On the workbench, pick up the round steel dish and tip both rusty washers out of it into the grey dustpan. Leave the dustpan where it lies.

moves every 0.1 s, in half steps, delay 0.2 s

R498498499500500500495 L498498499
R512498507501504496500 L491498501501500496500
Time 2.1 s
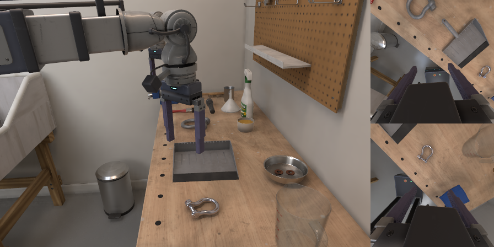C524 R493569371500600500572500431080e469506363 L469569504500600500572500431080e449506489

R535498520503510493490 L482498502505498493500
R569496543505520487500 L466496504509496488500
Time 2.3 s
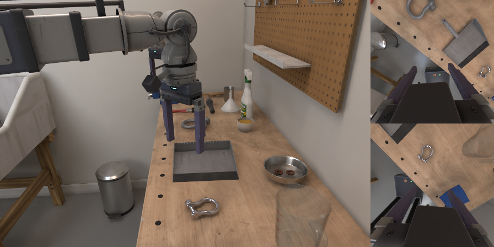C524 R493569372501600500572500430080e469506363 L469569504501600500572500431080e448506489

R605494561510530480490 L450494506513494484500
R629492575516538476500 L437492507517494479500
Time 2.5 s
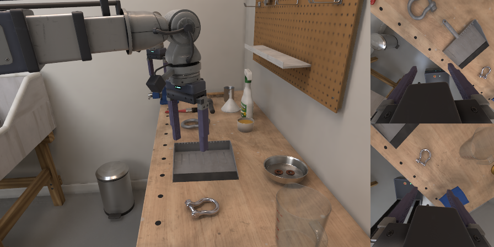C524 R497569374503600501569499428071e470506364 L467569504503600502573499432080e446506489

R636488580519540475495 L432488508518494477500
R636484580520540476500 L434486508520492478500
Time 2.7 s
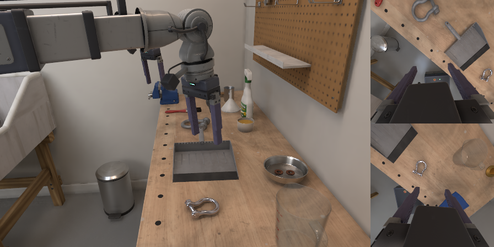C524 R509569380511599504560497420065e477506368 L462568505509599507574498433080e439506486

R635480577522540477495 L436482509519492480500
R635476577524540477500 L436480509519492480500
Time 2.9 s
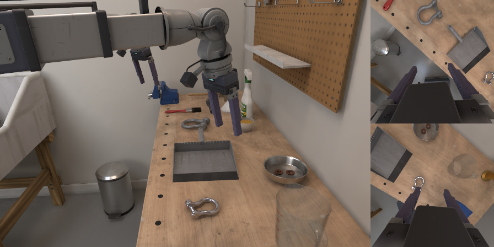C524 R523567388520598508548498412060e485506373 L455567506517598513575496435080e428506482

R633474577526538478497 L436476509519492480500
R632472578528538479500 L437474507519492480500
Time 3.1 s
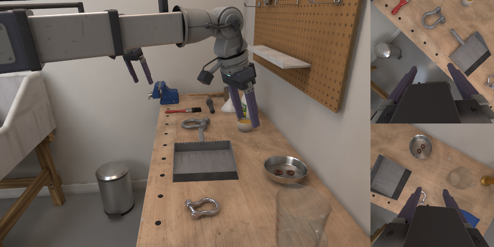C524 R540565398531594513532503405055e498506380 L447565507525594522577494437080e413506477

R634468579530538480500 L434472508521492480500
R626466574532534480500 L438472505518492481500
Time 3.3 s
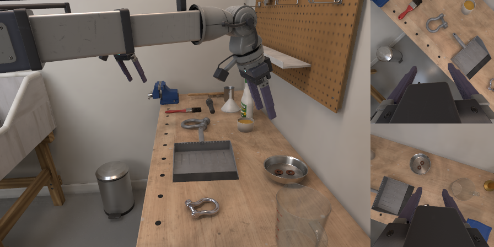C524 R550564404537592516523508403052e502506383 L443564508529592527578493438080e408506475

R610468563530530484500 L444472506517492483500
R584472548524522488500 L457476505514494486500
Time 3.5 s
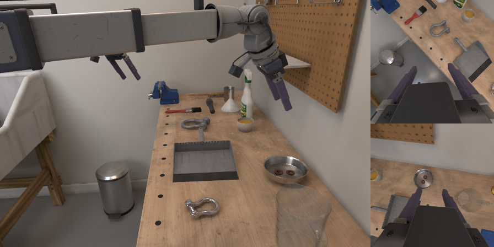C524 R567560414547586521508519402052e515506391 L435560509536586535580492440080e395506469

R558480534516516491500 L471482503510496491500
R529486518509508495500 L484490502
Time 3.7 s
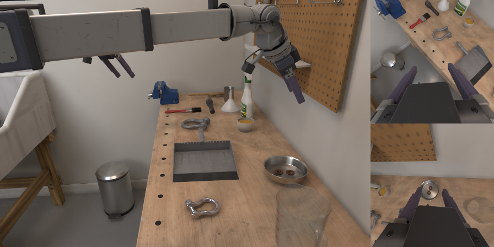C524 R577557419552582524501527404052e521506394 L430558509539583541581490442080e388506466

L493496501
hold
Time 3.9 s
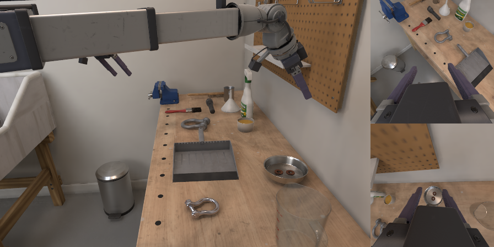C524 R581556421555580525498531405052e523506396 L428557510540581542581490442080e386506465

hold
hold
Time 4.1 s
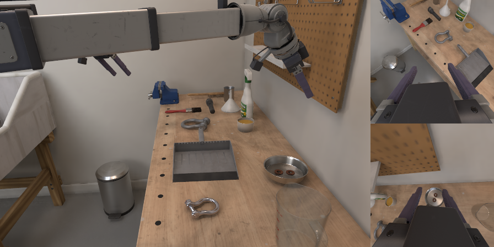C524 R581556421555580525498531405052e523506396 L428557510540581542581490442080e386506465

hold
hold
L496498499
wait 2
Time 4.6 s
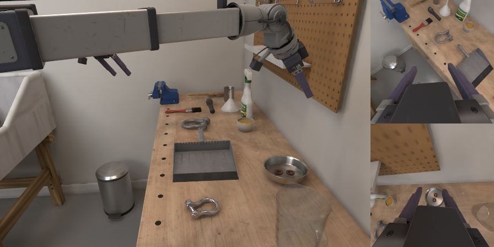C524 R581556421555580525498531405052e523506395 L428557510540581542581490442080e386506465

hold
R498498499
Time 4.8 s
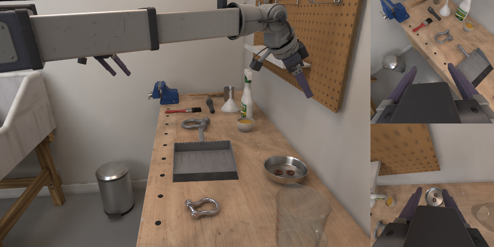C524 R581556421555580525498531405052e523506395 L428557510540581542581490442080e386506465

R498502499 L498502499
R498510499e498514499 L498510499e499514497
R498520499e498524499 L498522499e499524497
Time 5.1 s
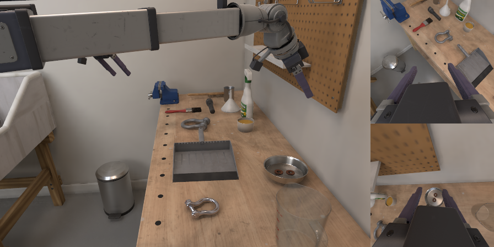C524 R581556421555580525498531405052e523506395 L428557510540581542581490442080e386506465

R498530499e498534499 L500532500e501534498
R498540499e499540502 L500540500e500540500
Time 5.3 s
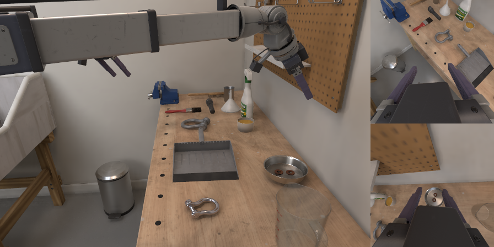C524 R580558421555580525498531405052e523507395 L428559510540581542581490442080e386507465

R498548499e501546503 L498548499e502546501
R498554499e505548504 L498554499e503548503
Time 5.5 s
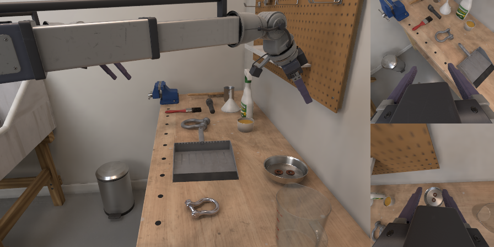C524 R580561421555580525498531405052e523510395 L428562510540581542581490442080e386510465

R498556499501500498500e505548504 L498556499e505548504
R498554499e503548503 L498554499e503548503
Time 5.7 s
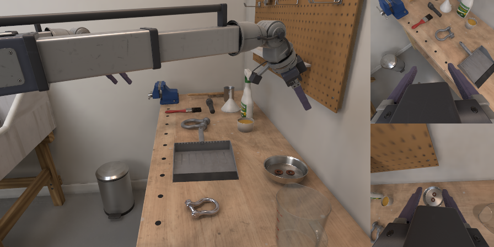C524 R580566421555580525498531405052e523515395 L428567510540581542581490442080e386515465

R497554501e503548503 L498554499503500497500e502548501
R497552501e501548503 L498552499e500548500
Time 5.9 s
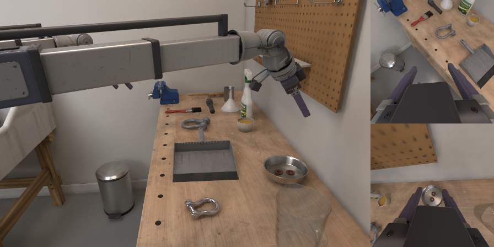C524 R580573421554581524498530405052e524522396 L428574510539582542581490442080e386522465

R498552499e502548501 L498552499e500548500
R498554499e502548501 L498556499e503548503
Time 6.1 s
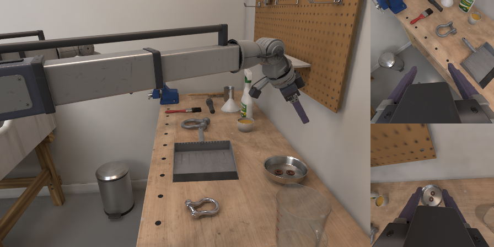C524 R580578421554581524498530405052e524527396 L428579510539582542581490442080e386527465

R498554499e504548501 L498556499e503548503
R498554499e504548501 L498556499e503548503
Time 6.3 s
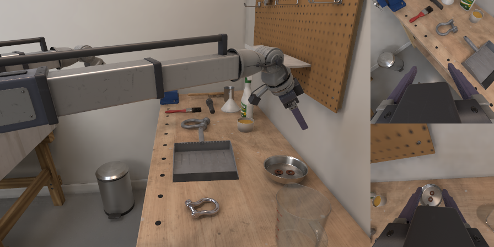C524 R580582421554580524498530405052e523530396 L428582510539582542581490442080e386530465

R500554500e502548501 L498554499e502548501
R500554500e502548501 L498554499e502548501
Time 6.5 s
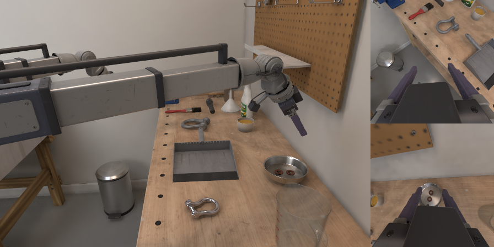C524 R580587421554581524498530405052e524535396 L428588510539582542581491442080e386535465

R498552499e502548501 L500554500e502548501
R498552499e500548500 L500554500e501548503
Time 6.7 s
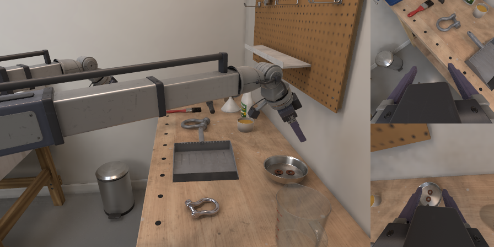C524 R580592421554581524498530405052e524540396 L428593510539582542581491442080e386540465

R498550499e500548500 L498552499e502548501
R498554499e502548501 L498554499e501548503
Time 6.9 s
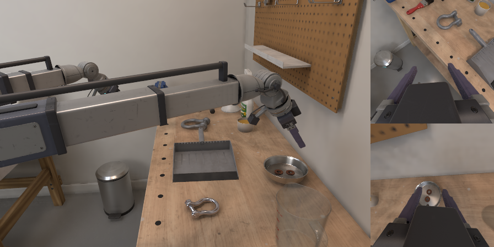C524 R580597421554581524498530405052e524545396 L428598510539582542581491442080e386545465

R498552499e500548500 L497552501e500548500
R498550499e502546501 L497552501e501546503
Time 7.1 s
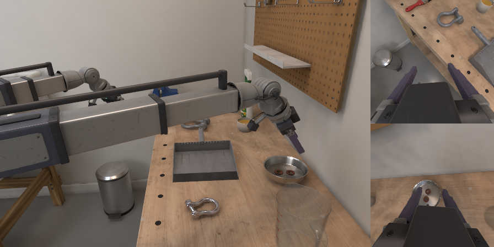C524 R580603421554581524498530405052e524552396 L428604510539582542581490442080e386552465

R498552499e502548501 L498554499e502548501
R498552499e502548501 L498554499e502548501
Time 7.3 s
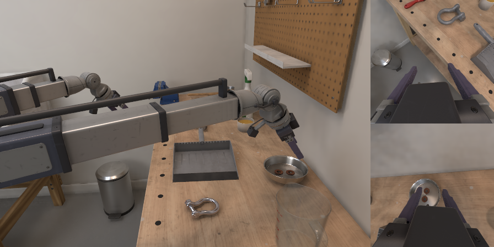C524 R580608421554580524498530405052e523557396 L428609510539582542581490442080e386557465

R500554500e503548503 L500554500e502548501
R500552500e501548503 L500552500e502548501
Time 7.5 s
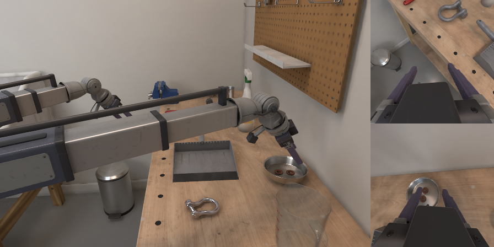C524 R580613421554580524498530405052e523562396 L428614510539582542581490442080e386562465

R498548499e498548499 L498548499e499548497
R498540499e493548497 L498540499e496548494
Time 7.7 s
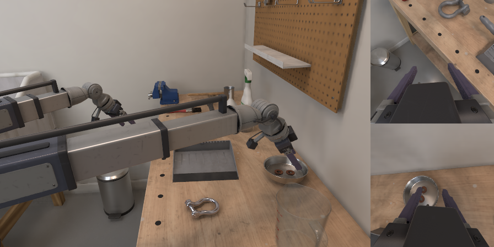C524 R580617421554581524498530405052e524565396 L428617510539582542581490442080e386565465

R498530499e494536498 L498530499e497536497
R498516499e498520499 L498518499e500520500
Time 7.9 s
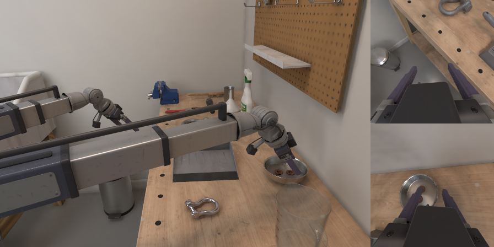C524 R580622421555580525498531405052e523572395 L428623510540581543581490442080e386572465

hold
hold
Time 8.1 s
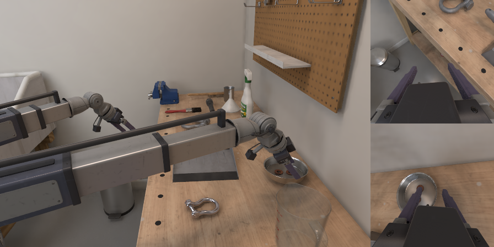C524 R580625421555579525498531405052e523574395 L428625510540581543581490442080e385574464

hold
R499502502 L500502500
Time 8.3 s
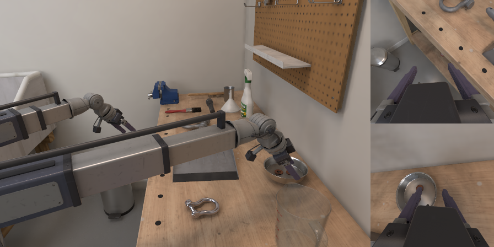C524 R580625421556579525498531405052e523575395 L428626510540581543581490442080e385575464

R499514502e501518503 L500516500e502518501
R500532500e502534501 L500532500e502534501
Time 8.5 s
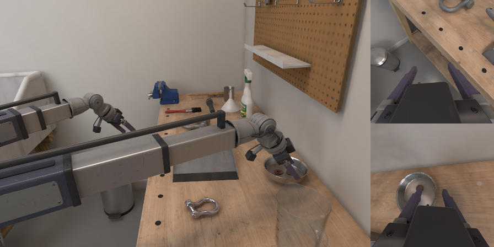C524 R580625421555579525498531405052e523575395 L428626510540581543581490442080e385575465

R498546499e502544501 L498548499e501544503
R498550499e502548501 L498550499e501548503
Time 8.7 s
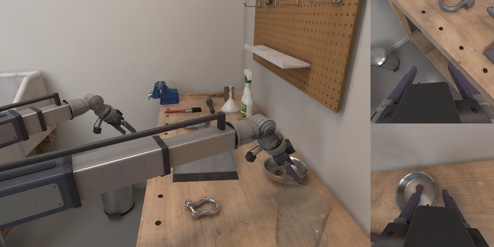C524 R580627421556579525498531405052e523576395 L428628510540581543581490442080e386576465

R498544499e500548500 L498546499e500548500
R500530500e500534500 L499530502e500534500
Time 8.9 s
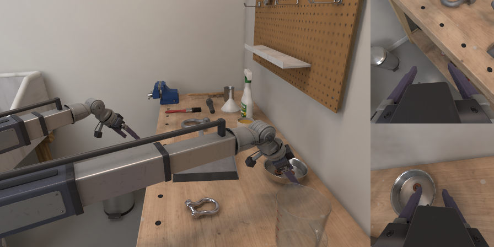C524 R580633421555580525498531405052e523583395 L428634510540581543581490442080e386583465

hold
hold
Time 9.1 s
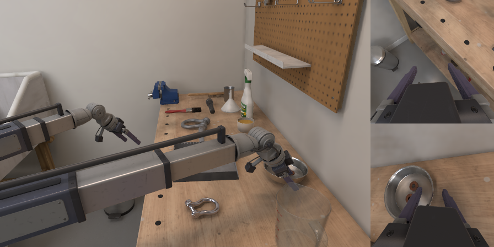C524 R580637421556579525498531405052e523587395 L428638510540581543581490442080e385587465

L498496499
hold
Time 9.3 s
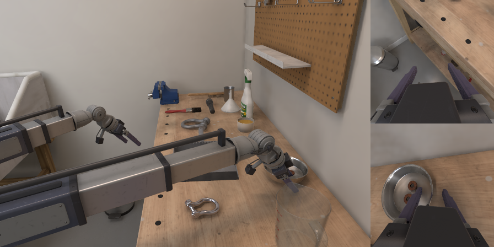C524 R581637421555579525498531405052e523588395 L428638510540581543581490442080e386588465

hold
R498498499500500500460
R498498499500500500460
R498496499500500500460
hold
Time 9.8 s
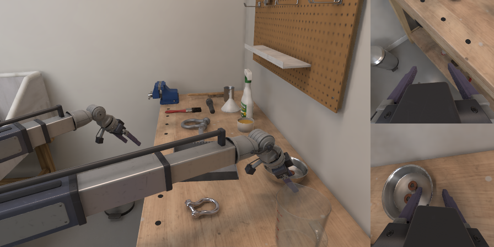C524 R580637421555579525498531405052e523587395 L428638510540581543581490442080e385587465

R498496499500500500460
R498496499500500500466
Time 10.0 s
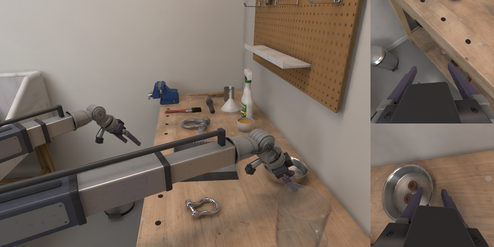C524 R580637421555579525498531405038e523587395 L428638510540581543581490442080e385587465

hold
hold
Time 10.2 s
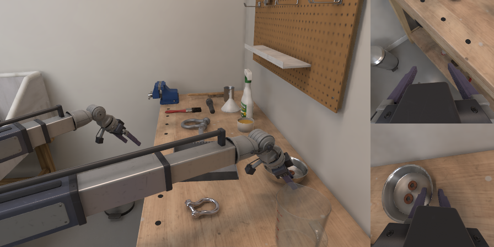C524 R580637421555579525498531405025e523587395 L428638510540581543581490442080e386587465

hold
R499498497
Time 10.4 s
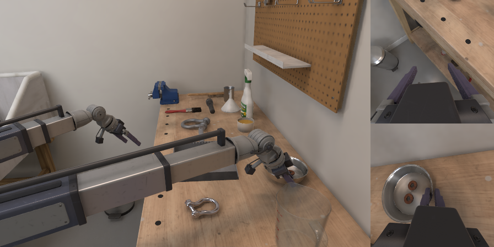C524 R580637421555579525498531405005e523587395 L428638510540581543581490442080e385587465

hold
hold
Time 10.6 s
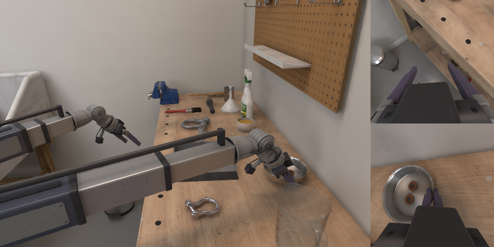C524 R580637421556579525498532405005e523587395 L428638510540581543581490442080e385587465

R499496497 L498496499
R499484497e500486500 L498484499e500486500
R499466497e500468500 L498466499e500468500
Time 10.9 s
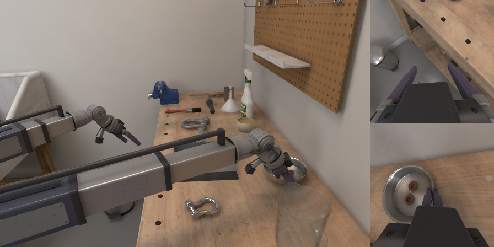C524 R580637421555579525498532405005e523587395 L428638510540581543581490442080e385587465

R498446499e496456499 L498448499e499456497
R496436500e493450497 L498440499e497450497
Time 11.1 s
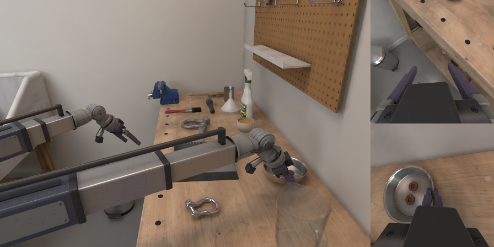C524 R581635421555580524498530405005e523585396 L428636510540581543581490442080e385585465

R496438500e493452495 L498442499e499452497
R498446499502500501500e499452497 L498450499e502452501
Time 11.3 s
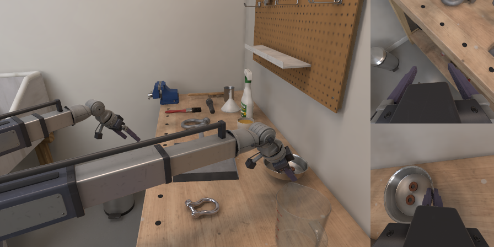C524 R581631421556579524498530405005e523582396 L428631510541581543581490442080e385582465

R500460500e503464499 L498464499e503464503
hold
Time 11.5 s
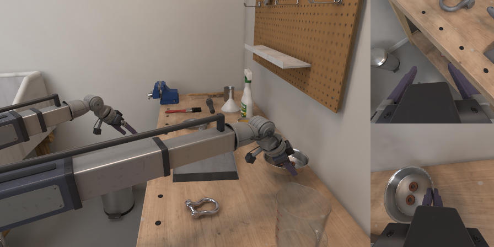C524 R580626421556579525499531405005e522577395 L428626510541580543581490442080e385577464

hold
hold
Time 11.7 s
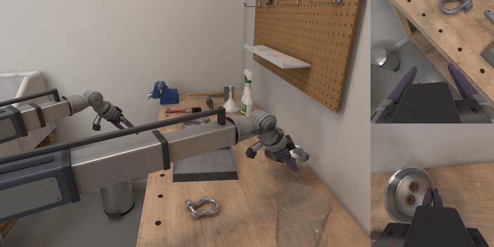C524 R581622421555580525498531405005e523572395 L428623510540581543581490442080e385572465

hold
hold
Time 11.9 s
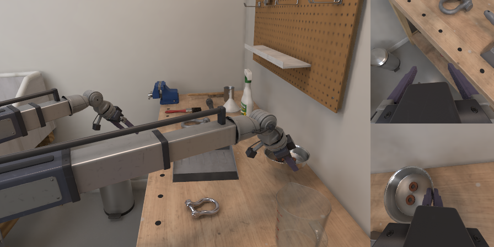C524 R581622421555579525498531405005e523572395 L428623510540581543581490442080e385572465

R480494507503500499500
R460492519503498497500
R425482537506498491500
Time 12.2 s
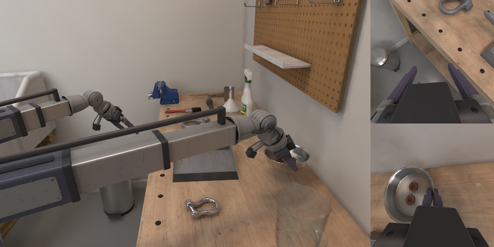C524 R580622421556579525498531405005e523572395 L428623510540581543581490442080e385572465

R400474551506498485500
R381468560506500481500
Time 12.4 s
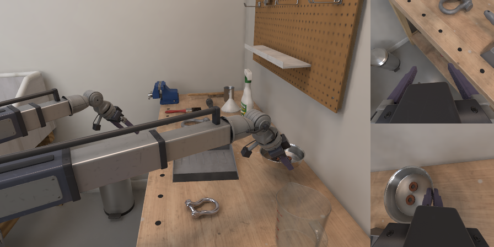C524 R574621425557578526500532405005e515572398 L428623510540581543581490442080e385572465

R378464563503498477500
R387460563495490470500
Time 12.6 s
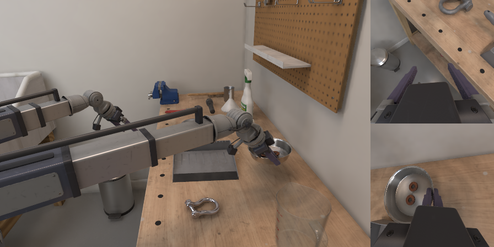C524 R562619431562574527502533406005e501572401 L428623510540581543581490442080e385572465

R396454560482480465500
R409458554468472461500
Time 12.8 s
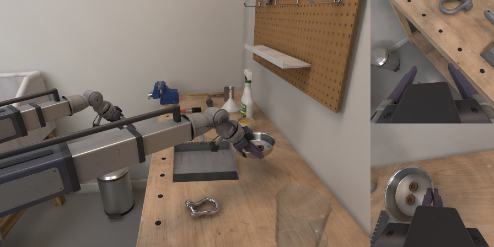C524 R553616436567570527505532406005e494572404 L428623510540581543581490442080e385572465

R418462549455468463500
R438468538446470463500
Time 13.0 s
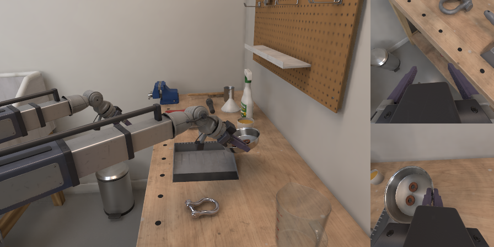C524 R541611443574562527519519404005e475572410 L428623510540581543581490442080e385572465

R459470527441472466500
R484472517435476470500
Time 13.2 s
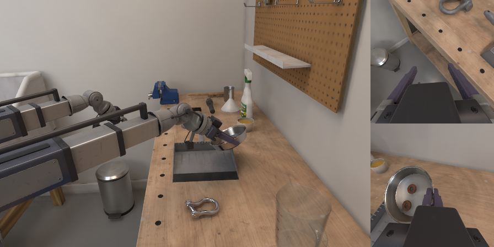C524 R534608447579557524531497405005e467572415 L428623510540581543581490442080e385572465

R500474511433480473500
R504478517432480477500
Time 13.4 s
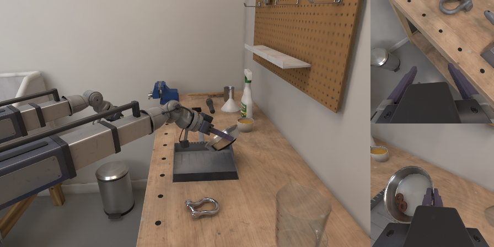C524 R532606449583553518537472411005e463572420 L428623510540581543581490442080e385572465

R500482528434478482500
R496486537434474487500
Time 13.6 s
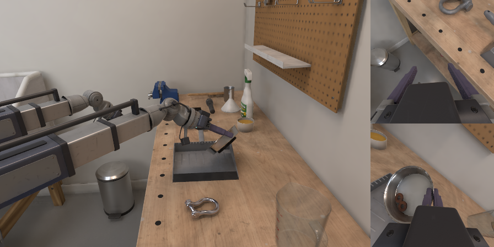C524 R533604451586550511540449424005e462572425 L428623510540581543581490442080e385572465

R493490540441474492500
R491492539449476493500
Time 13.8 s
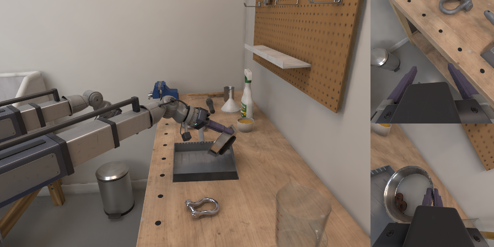C524 R533603454588548507543431442005e462572431 L428623510540581543581490442080e385572465

R488490536455478493500
R487488533462480492500
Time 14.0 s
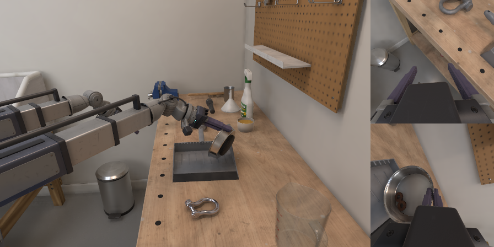C524 R532602459588547506545420460005e461572435 L428623510540581543581490442080e385572465

R484486530467480491500
R482482529471482491500
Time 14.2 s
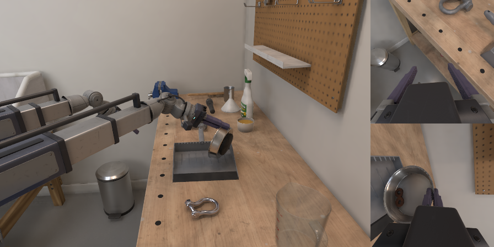C524 R531602461589546505546416472005e461572437 L428623510540581543581490442080e385572465

R480478529473482487500
R476472527474484485500
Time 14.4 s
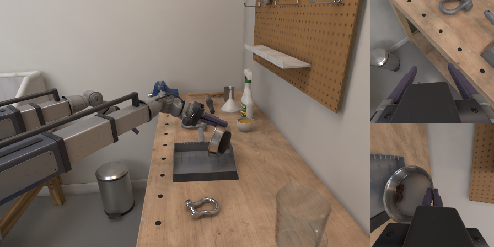C524 R529600465590544507544411487005e458572441 L428623510540581543581490442080e385572465

R474466522475484481500
R470460520478484480500
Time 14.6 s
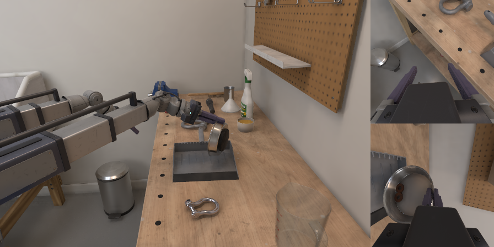C524 R527598468591540508540408498005e455572443 L428623510540581543581490442080e385572465

R468456520479484477500
R469454518482486476500
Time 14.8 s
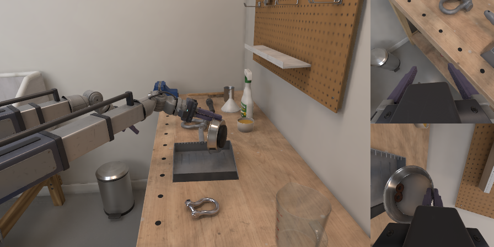C524 R524594470593535510534406508005e452572443 L428623510540581543581490442080e385572465

R471456514485490477500
R476464507490494481500
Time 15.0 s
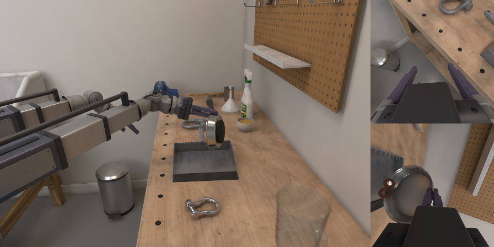C524 R521590472595528513526405516005e448572443 L428623510540581543581490442080e385572465

R483472504494496487500
hold
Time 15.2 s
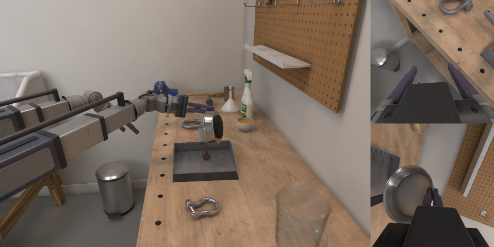C524 R519587473596523514520404520005e446572443 L428623510540581543581490442080e385572465

R497492501499498497500
hold
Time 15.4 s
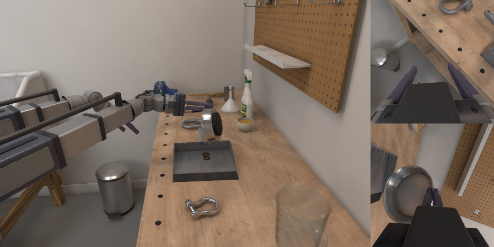C524 R518585474597520515517404521005e444572443 L428623510540581543581490442080e385572465

hold
hold
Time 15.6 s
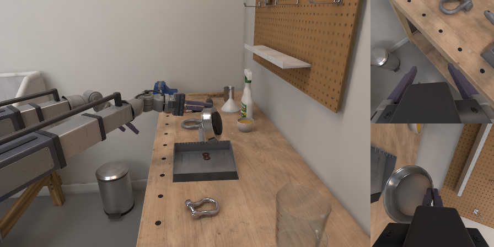C524 R518585474597520515516404522005e444572443 L428623510540581543581490442080e385572465

hold
R499496497499500497500
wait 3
R511514494505504509500
R527534487512510520500
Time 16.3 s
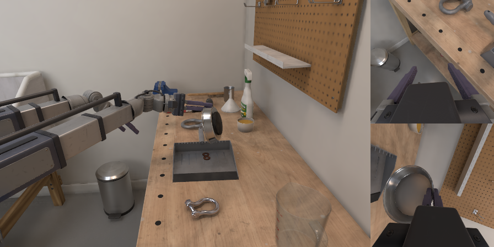C524 R518585474597520515516404522005e444572443 L428623510540581543581490442080e385572465

R546558471526520532500
R556570456540528540500
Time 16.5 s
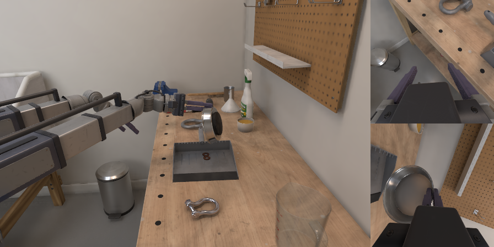C524 R519587473596523514520404519005e447572443 L428623510540581543581490442080e385572465

R557562439556534537500
R548542429566538528500
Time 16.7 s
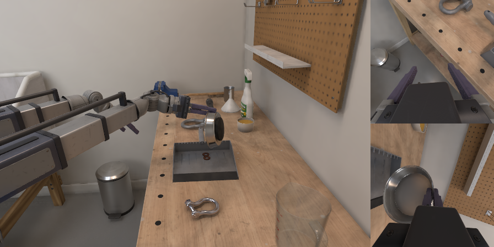C524 R524594470594534510533406507005e454572443 L428623510540581543581490442080e385572465

R542524422572542518500
R543510420573540512500
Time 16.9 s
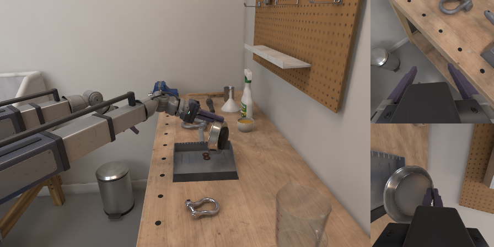C524 R529599466591541507542410490004e457572441 L428623510540581543581490442080e385572465

R551506419576540509500
R559508422575538511500
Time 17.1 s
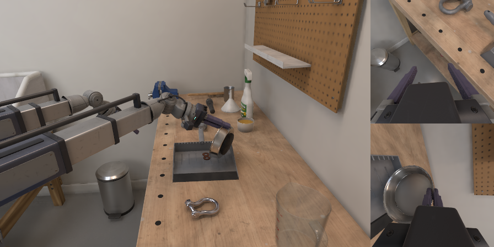C524 R534602456588547505544422456004e464572432 L428623510540581543581490442080e385572465

R565514429574536514500
R568518437572534518500
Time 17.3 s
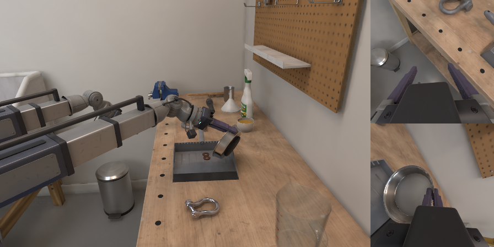C524 R540603448587548506539439431004e469572424 L428623510540581543581490442080e385572465

R569522446575532523500
R565524457578532527500
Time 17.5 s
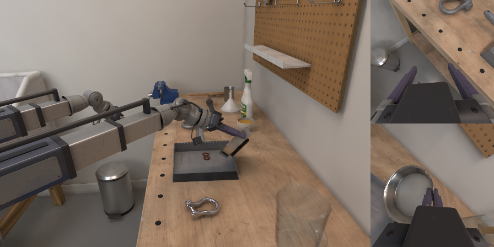C524 R546605441586551508532461414004e476572417 L428623510540581543581490442080e385572465

R555530466573532533500
R551536469566532539500
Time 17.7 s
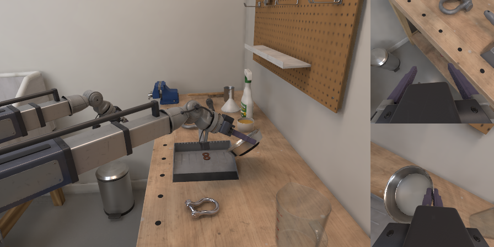C524 R554607436582555513524488404004e484572411 L428623510540581543581490442080e385572465

R564544463548522543500
R578548456526512543500
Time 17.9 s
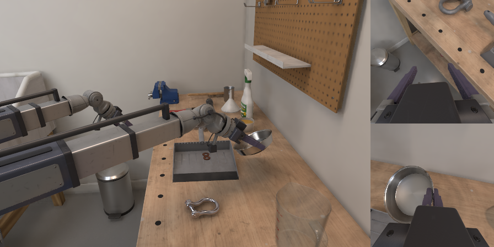C524 R559611433577561519513515402004e492572406 L428623510540581543581490442080e385572465

R580544456509502536500
R569532461500496526500
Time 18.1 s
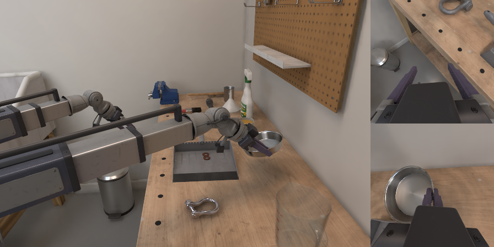C524 R566616429569569523502530405004e505572401 L428623510540581543581490442080e385572465

R548516472499496514500
R531504482500498506500
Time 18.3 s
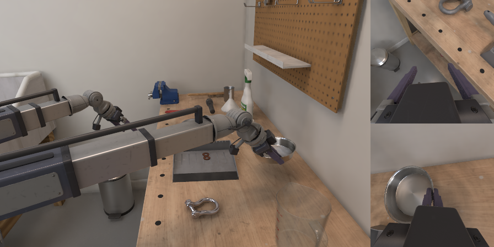C524 R574621424560576525498532405004e517572397 L428623510540581543581490442080e385572465

R512498492499500502500
R503496497
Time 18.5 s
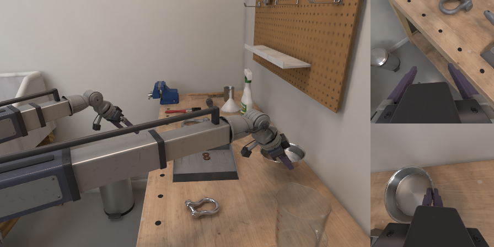C524 R579622422556579525498531405004e520572396 L428623510540581543581490442080e385572465

R498494499503500499500
hold
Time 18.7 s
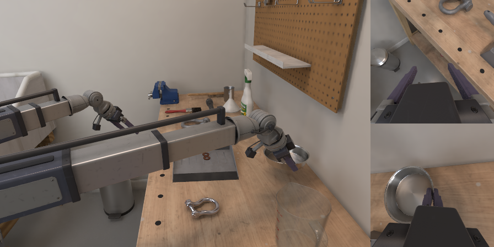C524 R580623421555580524498530405004e523572396 L428623510540581543581490442080e385572465

hold
hold
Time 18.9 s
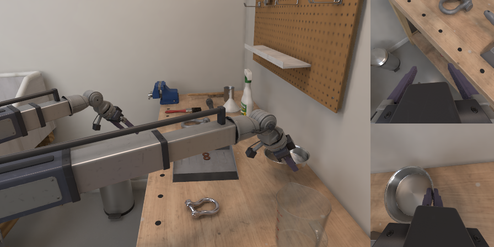C524 R580622421556579525498531405004e523572395 L428623510540581543581490442080e385572465

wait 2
R497496501502500501500
hold
R497496501
hold
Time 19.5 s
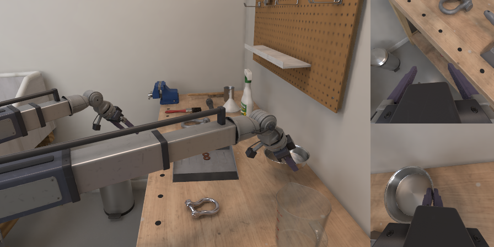C524 R580622421555579525498531405004e523572395 L428623510540581543581490442080e385572465

hold
R498500499 L498502499
R498512499e498518499 L498516499e500518500
R498530499e500534500 L498534499e502534501
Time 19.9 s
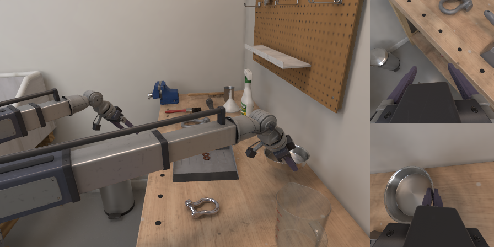C524 R580623421555579525498531405004e523573395 L428623510540581543581490442080e385573465

R497546501e502544501 L500548500e503544503
R497552501e504548501 L500554500e505548504
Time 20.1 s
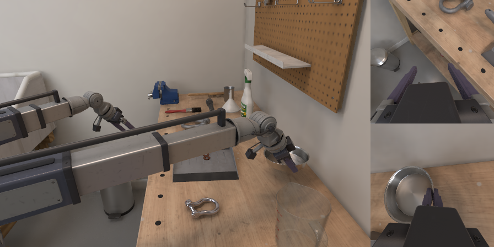C524 R580626421555579525498531405004e523576395 L428626510540581543581490442080e385576465

R498550499e502548501 L498552499e503548503
R498540499e496548499 L498544499e499548497
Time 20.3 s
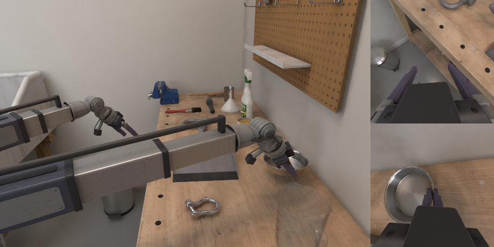C524 R580631421555580525498531405004e523581396 L428632510540581542581490442080e386581465

R498524499e496532499 L498528499e497532497
hold
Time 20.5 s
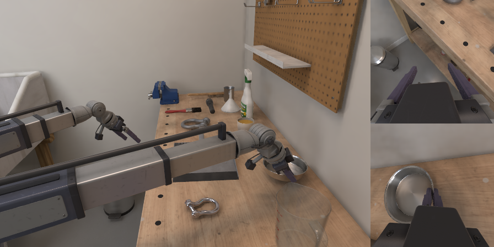C524 R580636421555580525498531405004e523586396 L428637510540581543581490442080e386586465

hold
hold
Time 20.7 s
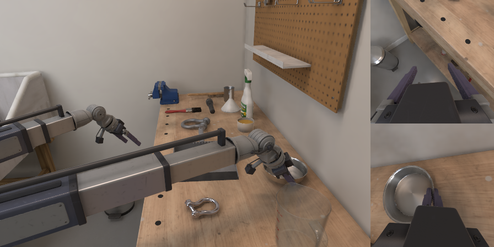C524 R580637421556579526498532405005e523587395 L428638510540581543581490442080e386587465

R497498501498500499539
hold
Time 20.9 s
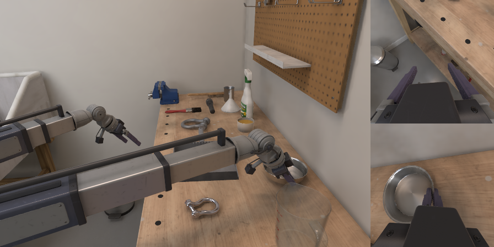C524 R580637421556579525498532405005e523587395 L428638510540581543581490442080e386587465

hold
hold
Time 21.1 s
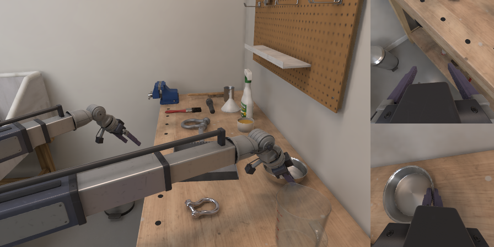C524 R580637421556579525498531405006e523587396 L428638510540581543581490442080e386587465

hold
hold
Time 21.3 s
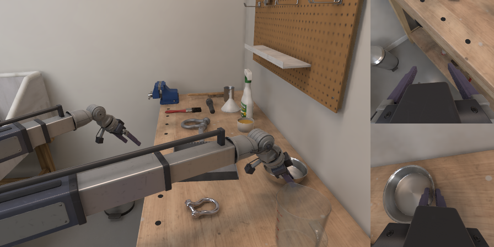C524 R580637421556579525498531405020e523587396 L428638510540581543581490442080e386587465

hold
hold
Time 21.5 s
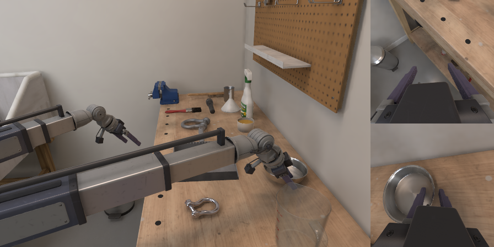C524 R580637421556579525498531405042e522587396 L428638510540581543581490442080e386587465

hold
hold
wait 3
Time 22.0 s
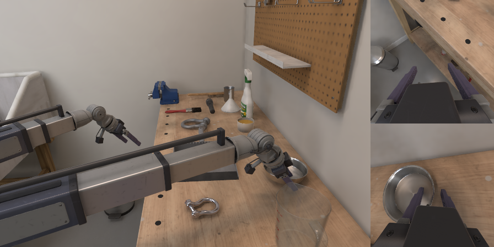C524 R580637421556579525498531405044e522587396 L428638510540581543581490442080e386587465

R498498499
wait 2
R500494500 L498494499
R500484500e503486499 L498484499e500486500
R500468500e503470499 L498468499e500470500
R498452499e499458497 L498452499e498458499
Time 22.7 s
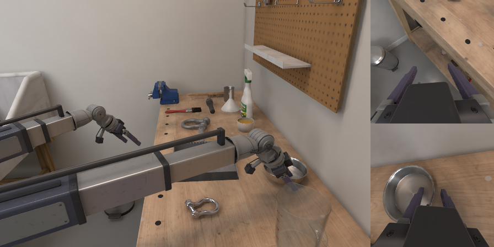C524 R580637421556579525498531405044e522587396 L428638510540581543581490442080e386587465

R498438499e495452496 L498440499e495452496
R498436499e493450495 L498438499e495450496
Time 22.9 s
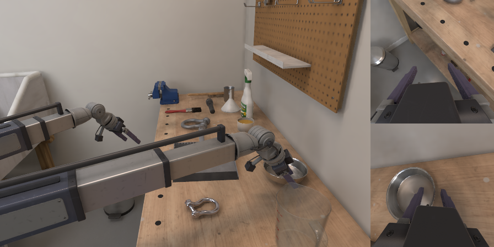C524 R580632421556579525498531405044e523582396 L428633510541581543581490442080e385582464

R498440499e497452497 L498440499e497452497
R498444499499500504500e501452498 L500444500e500452500
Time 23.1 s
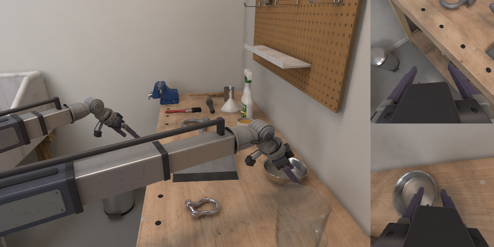C524 R580626421557578525498532405044e522577395 L428627510541580544581490442080e385577464

R498444499e501454498 L499444502e500454500
R500442500e499452497 L500442500e498452499
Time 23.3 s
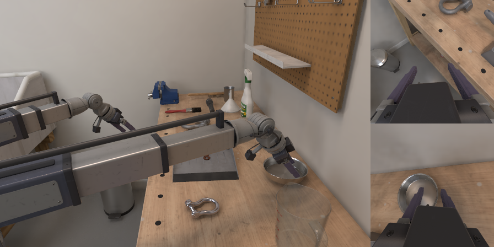C524 R580623421557578525499532405044e522575395 L428624510541580544581490442080e385575464

R500442500e501452498 L498442499e498452499
R498450499e504452501 L498452499e503452503
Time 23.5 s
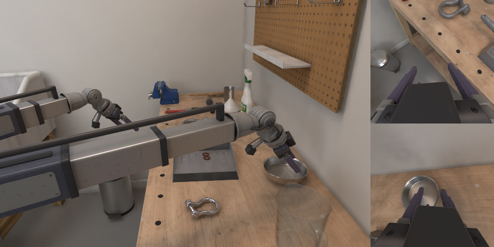C524 R580616421557578525499532405044e522567395 L428617510541580544581490442080e385567464

R498464499e506462502 L498466499e506462507
hold
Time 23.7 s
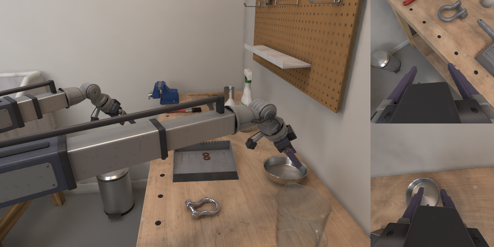C524 R580612421556579525498532405044e522562395 L428613510541580544581490442080e385562464

hold
hold
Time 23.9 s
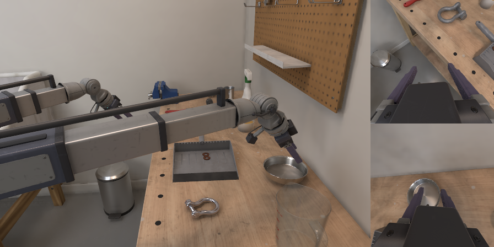C524 R580610421556579525498531405044e523560395 L428610510540581543581490442080e385560465

hold
hold
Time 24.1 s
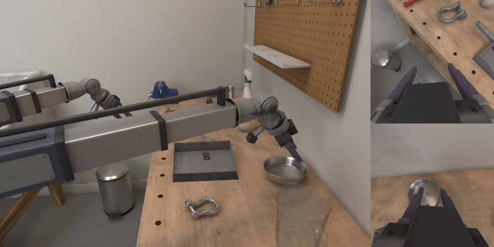C524 R580610421556579525498531405044e523560395 L428611510540581543581490442080e385560465

hold
hold
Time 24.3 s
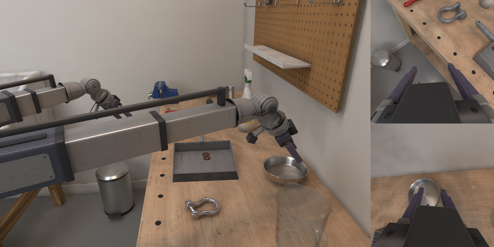C524 R580610421556579525498531405044e523560395 L428611510540581543581490442080e385560465

hold
hold
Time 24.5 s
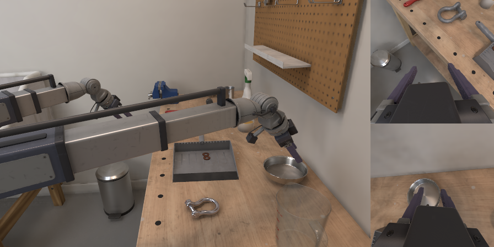C524 R580610421556579525498531405044e523560395 L428611510540581543581490442080e385560465

hold
hold
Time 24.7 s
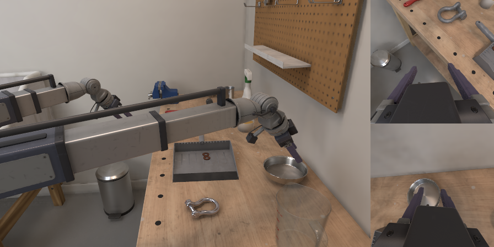C524 R580610421556579525498531405044e523560395 L428611510540581543581490442080e385560465

hold
hold
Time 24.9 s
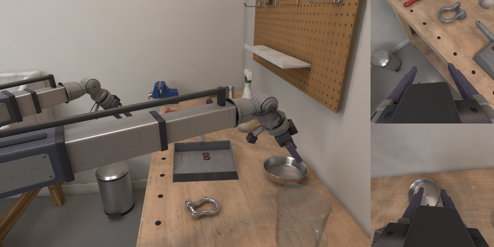C524 R580610421556579525498531405044e523560395 L428611510540581543581490442080e385560465

done
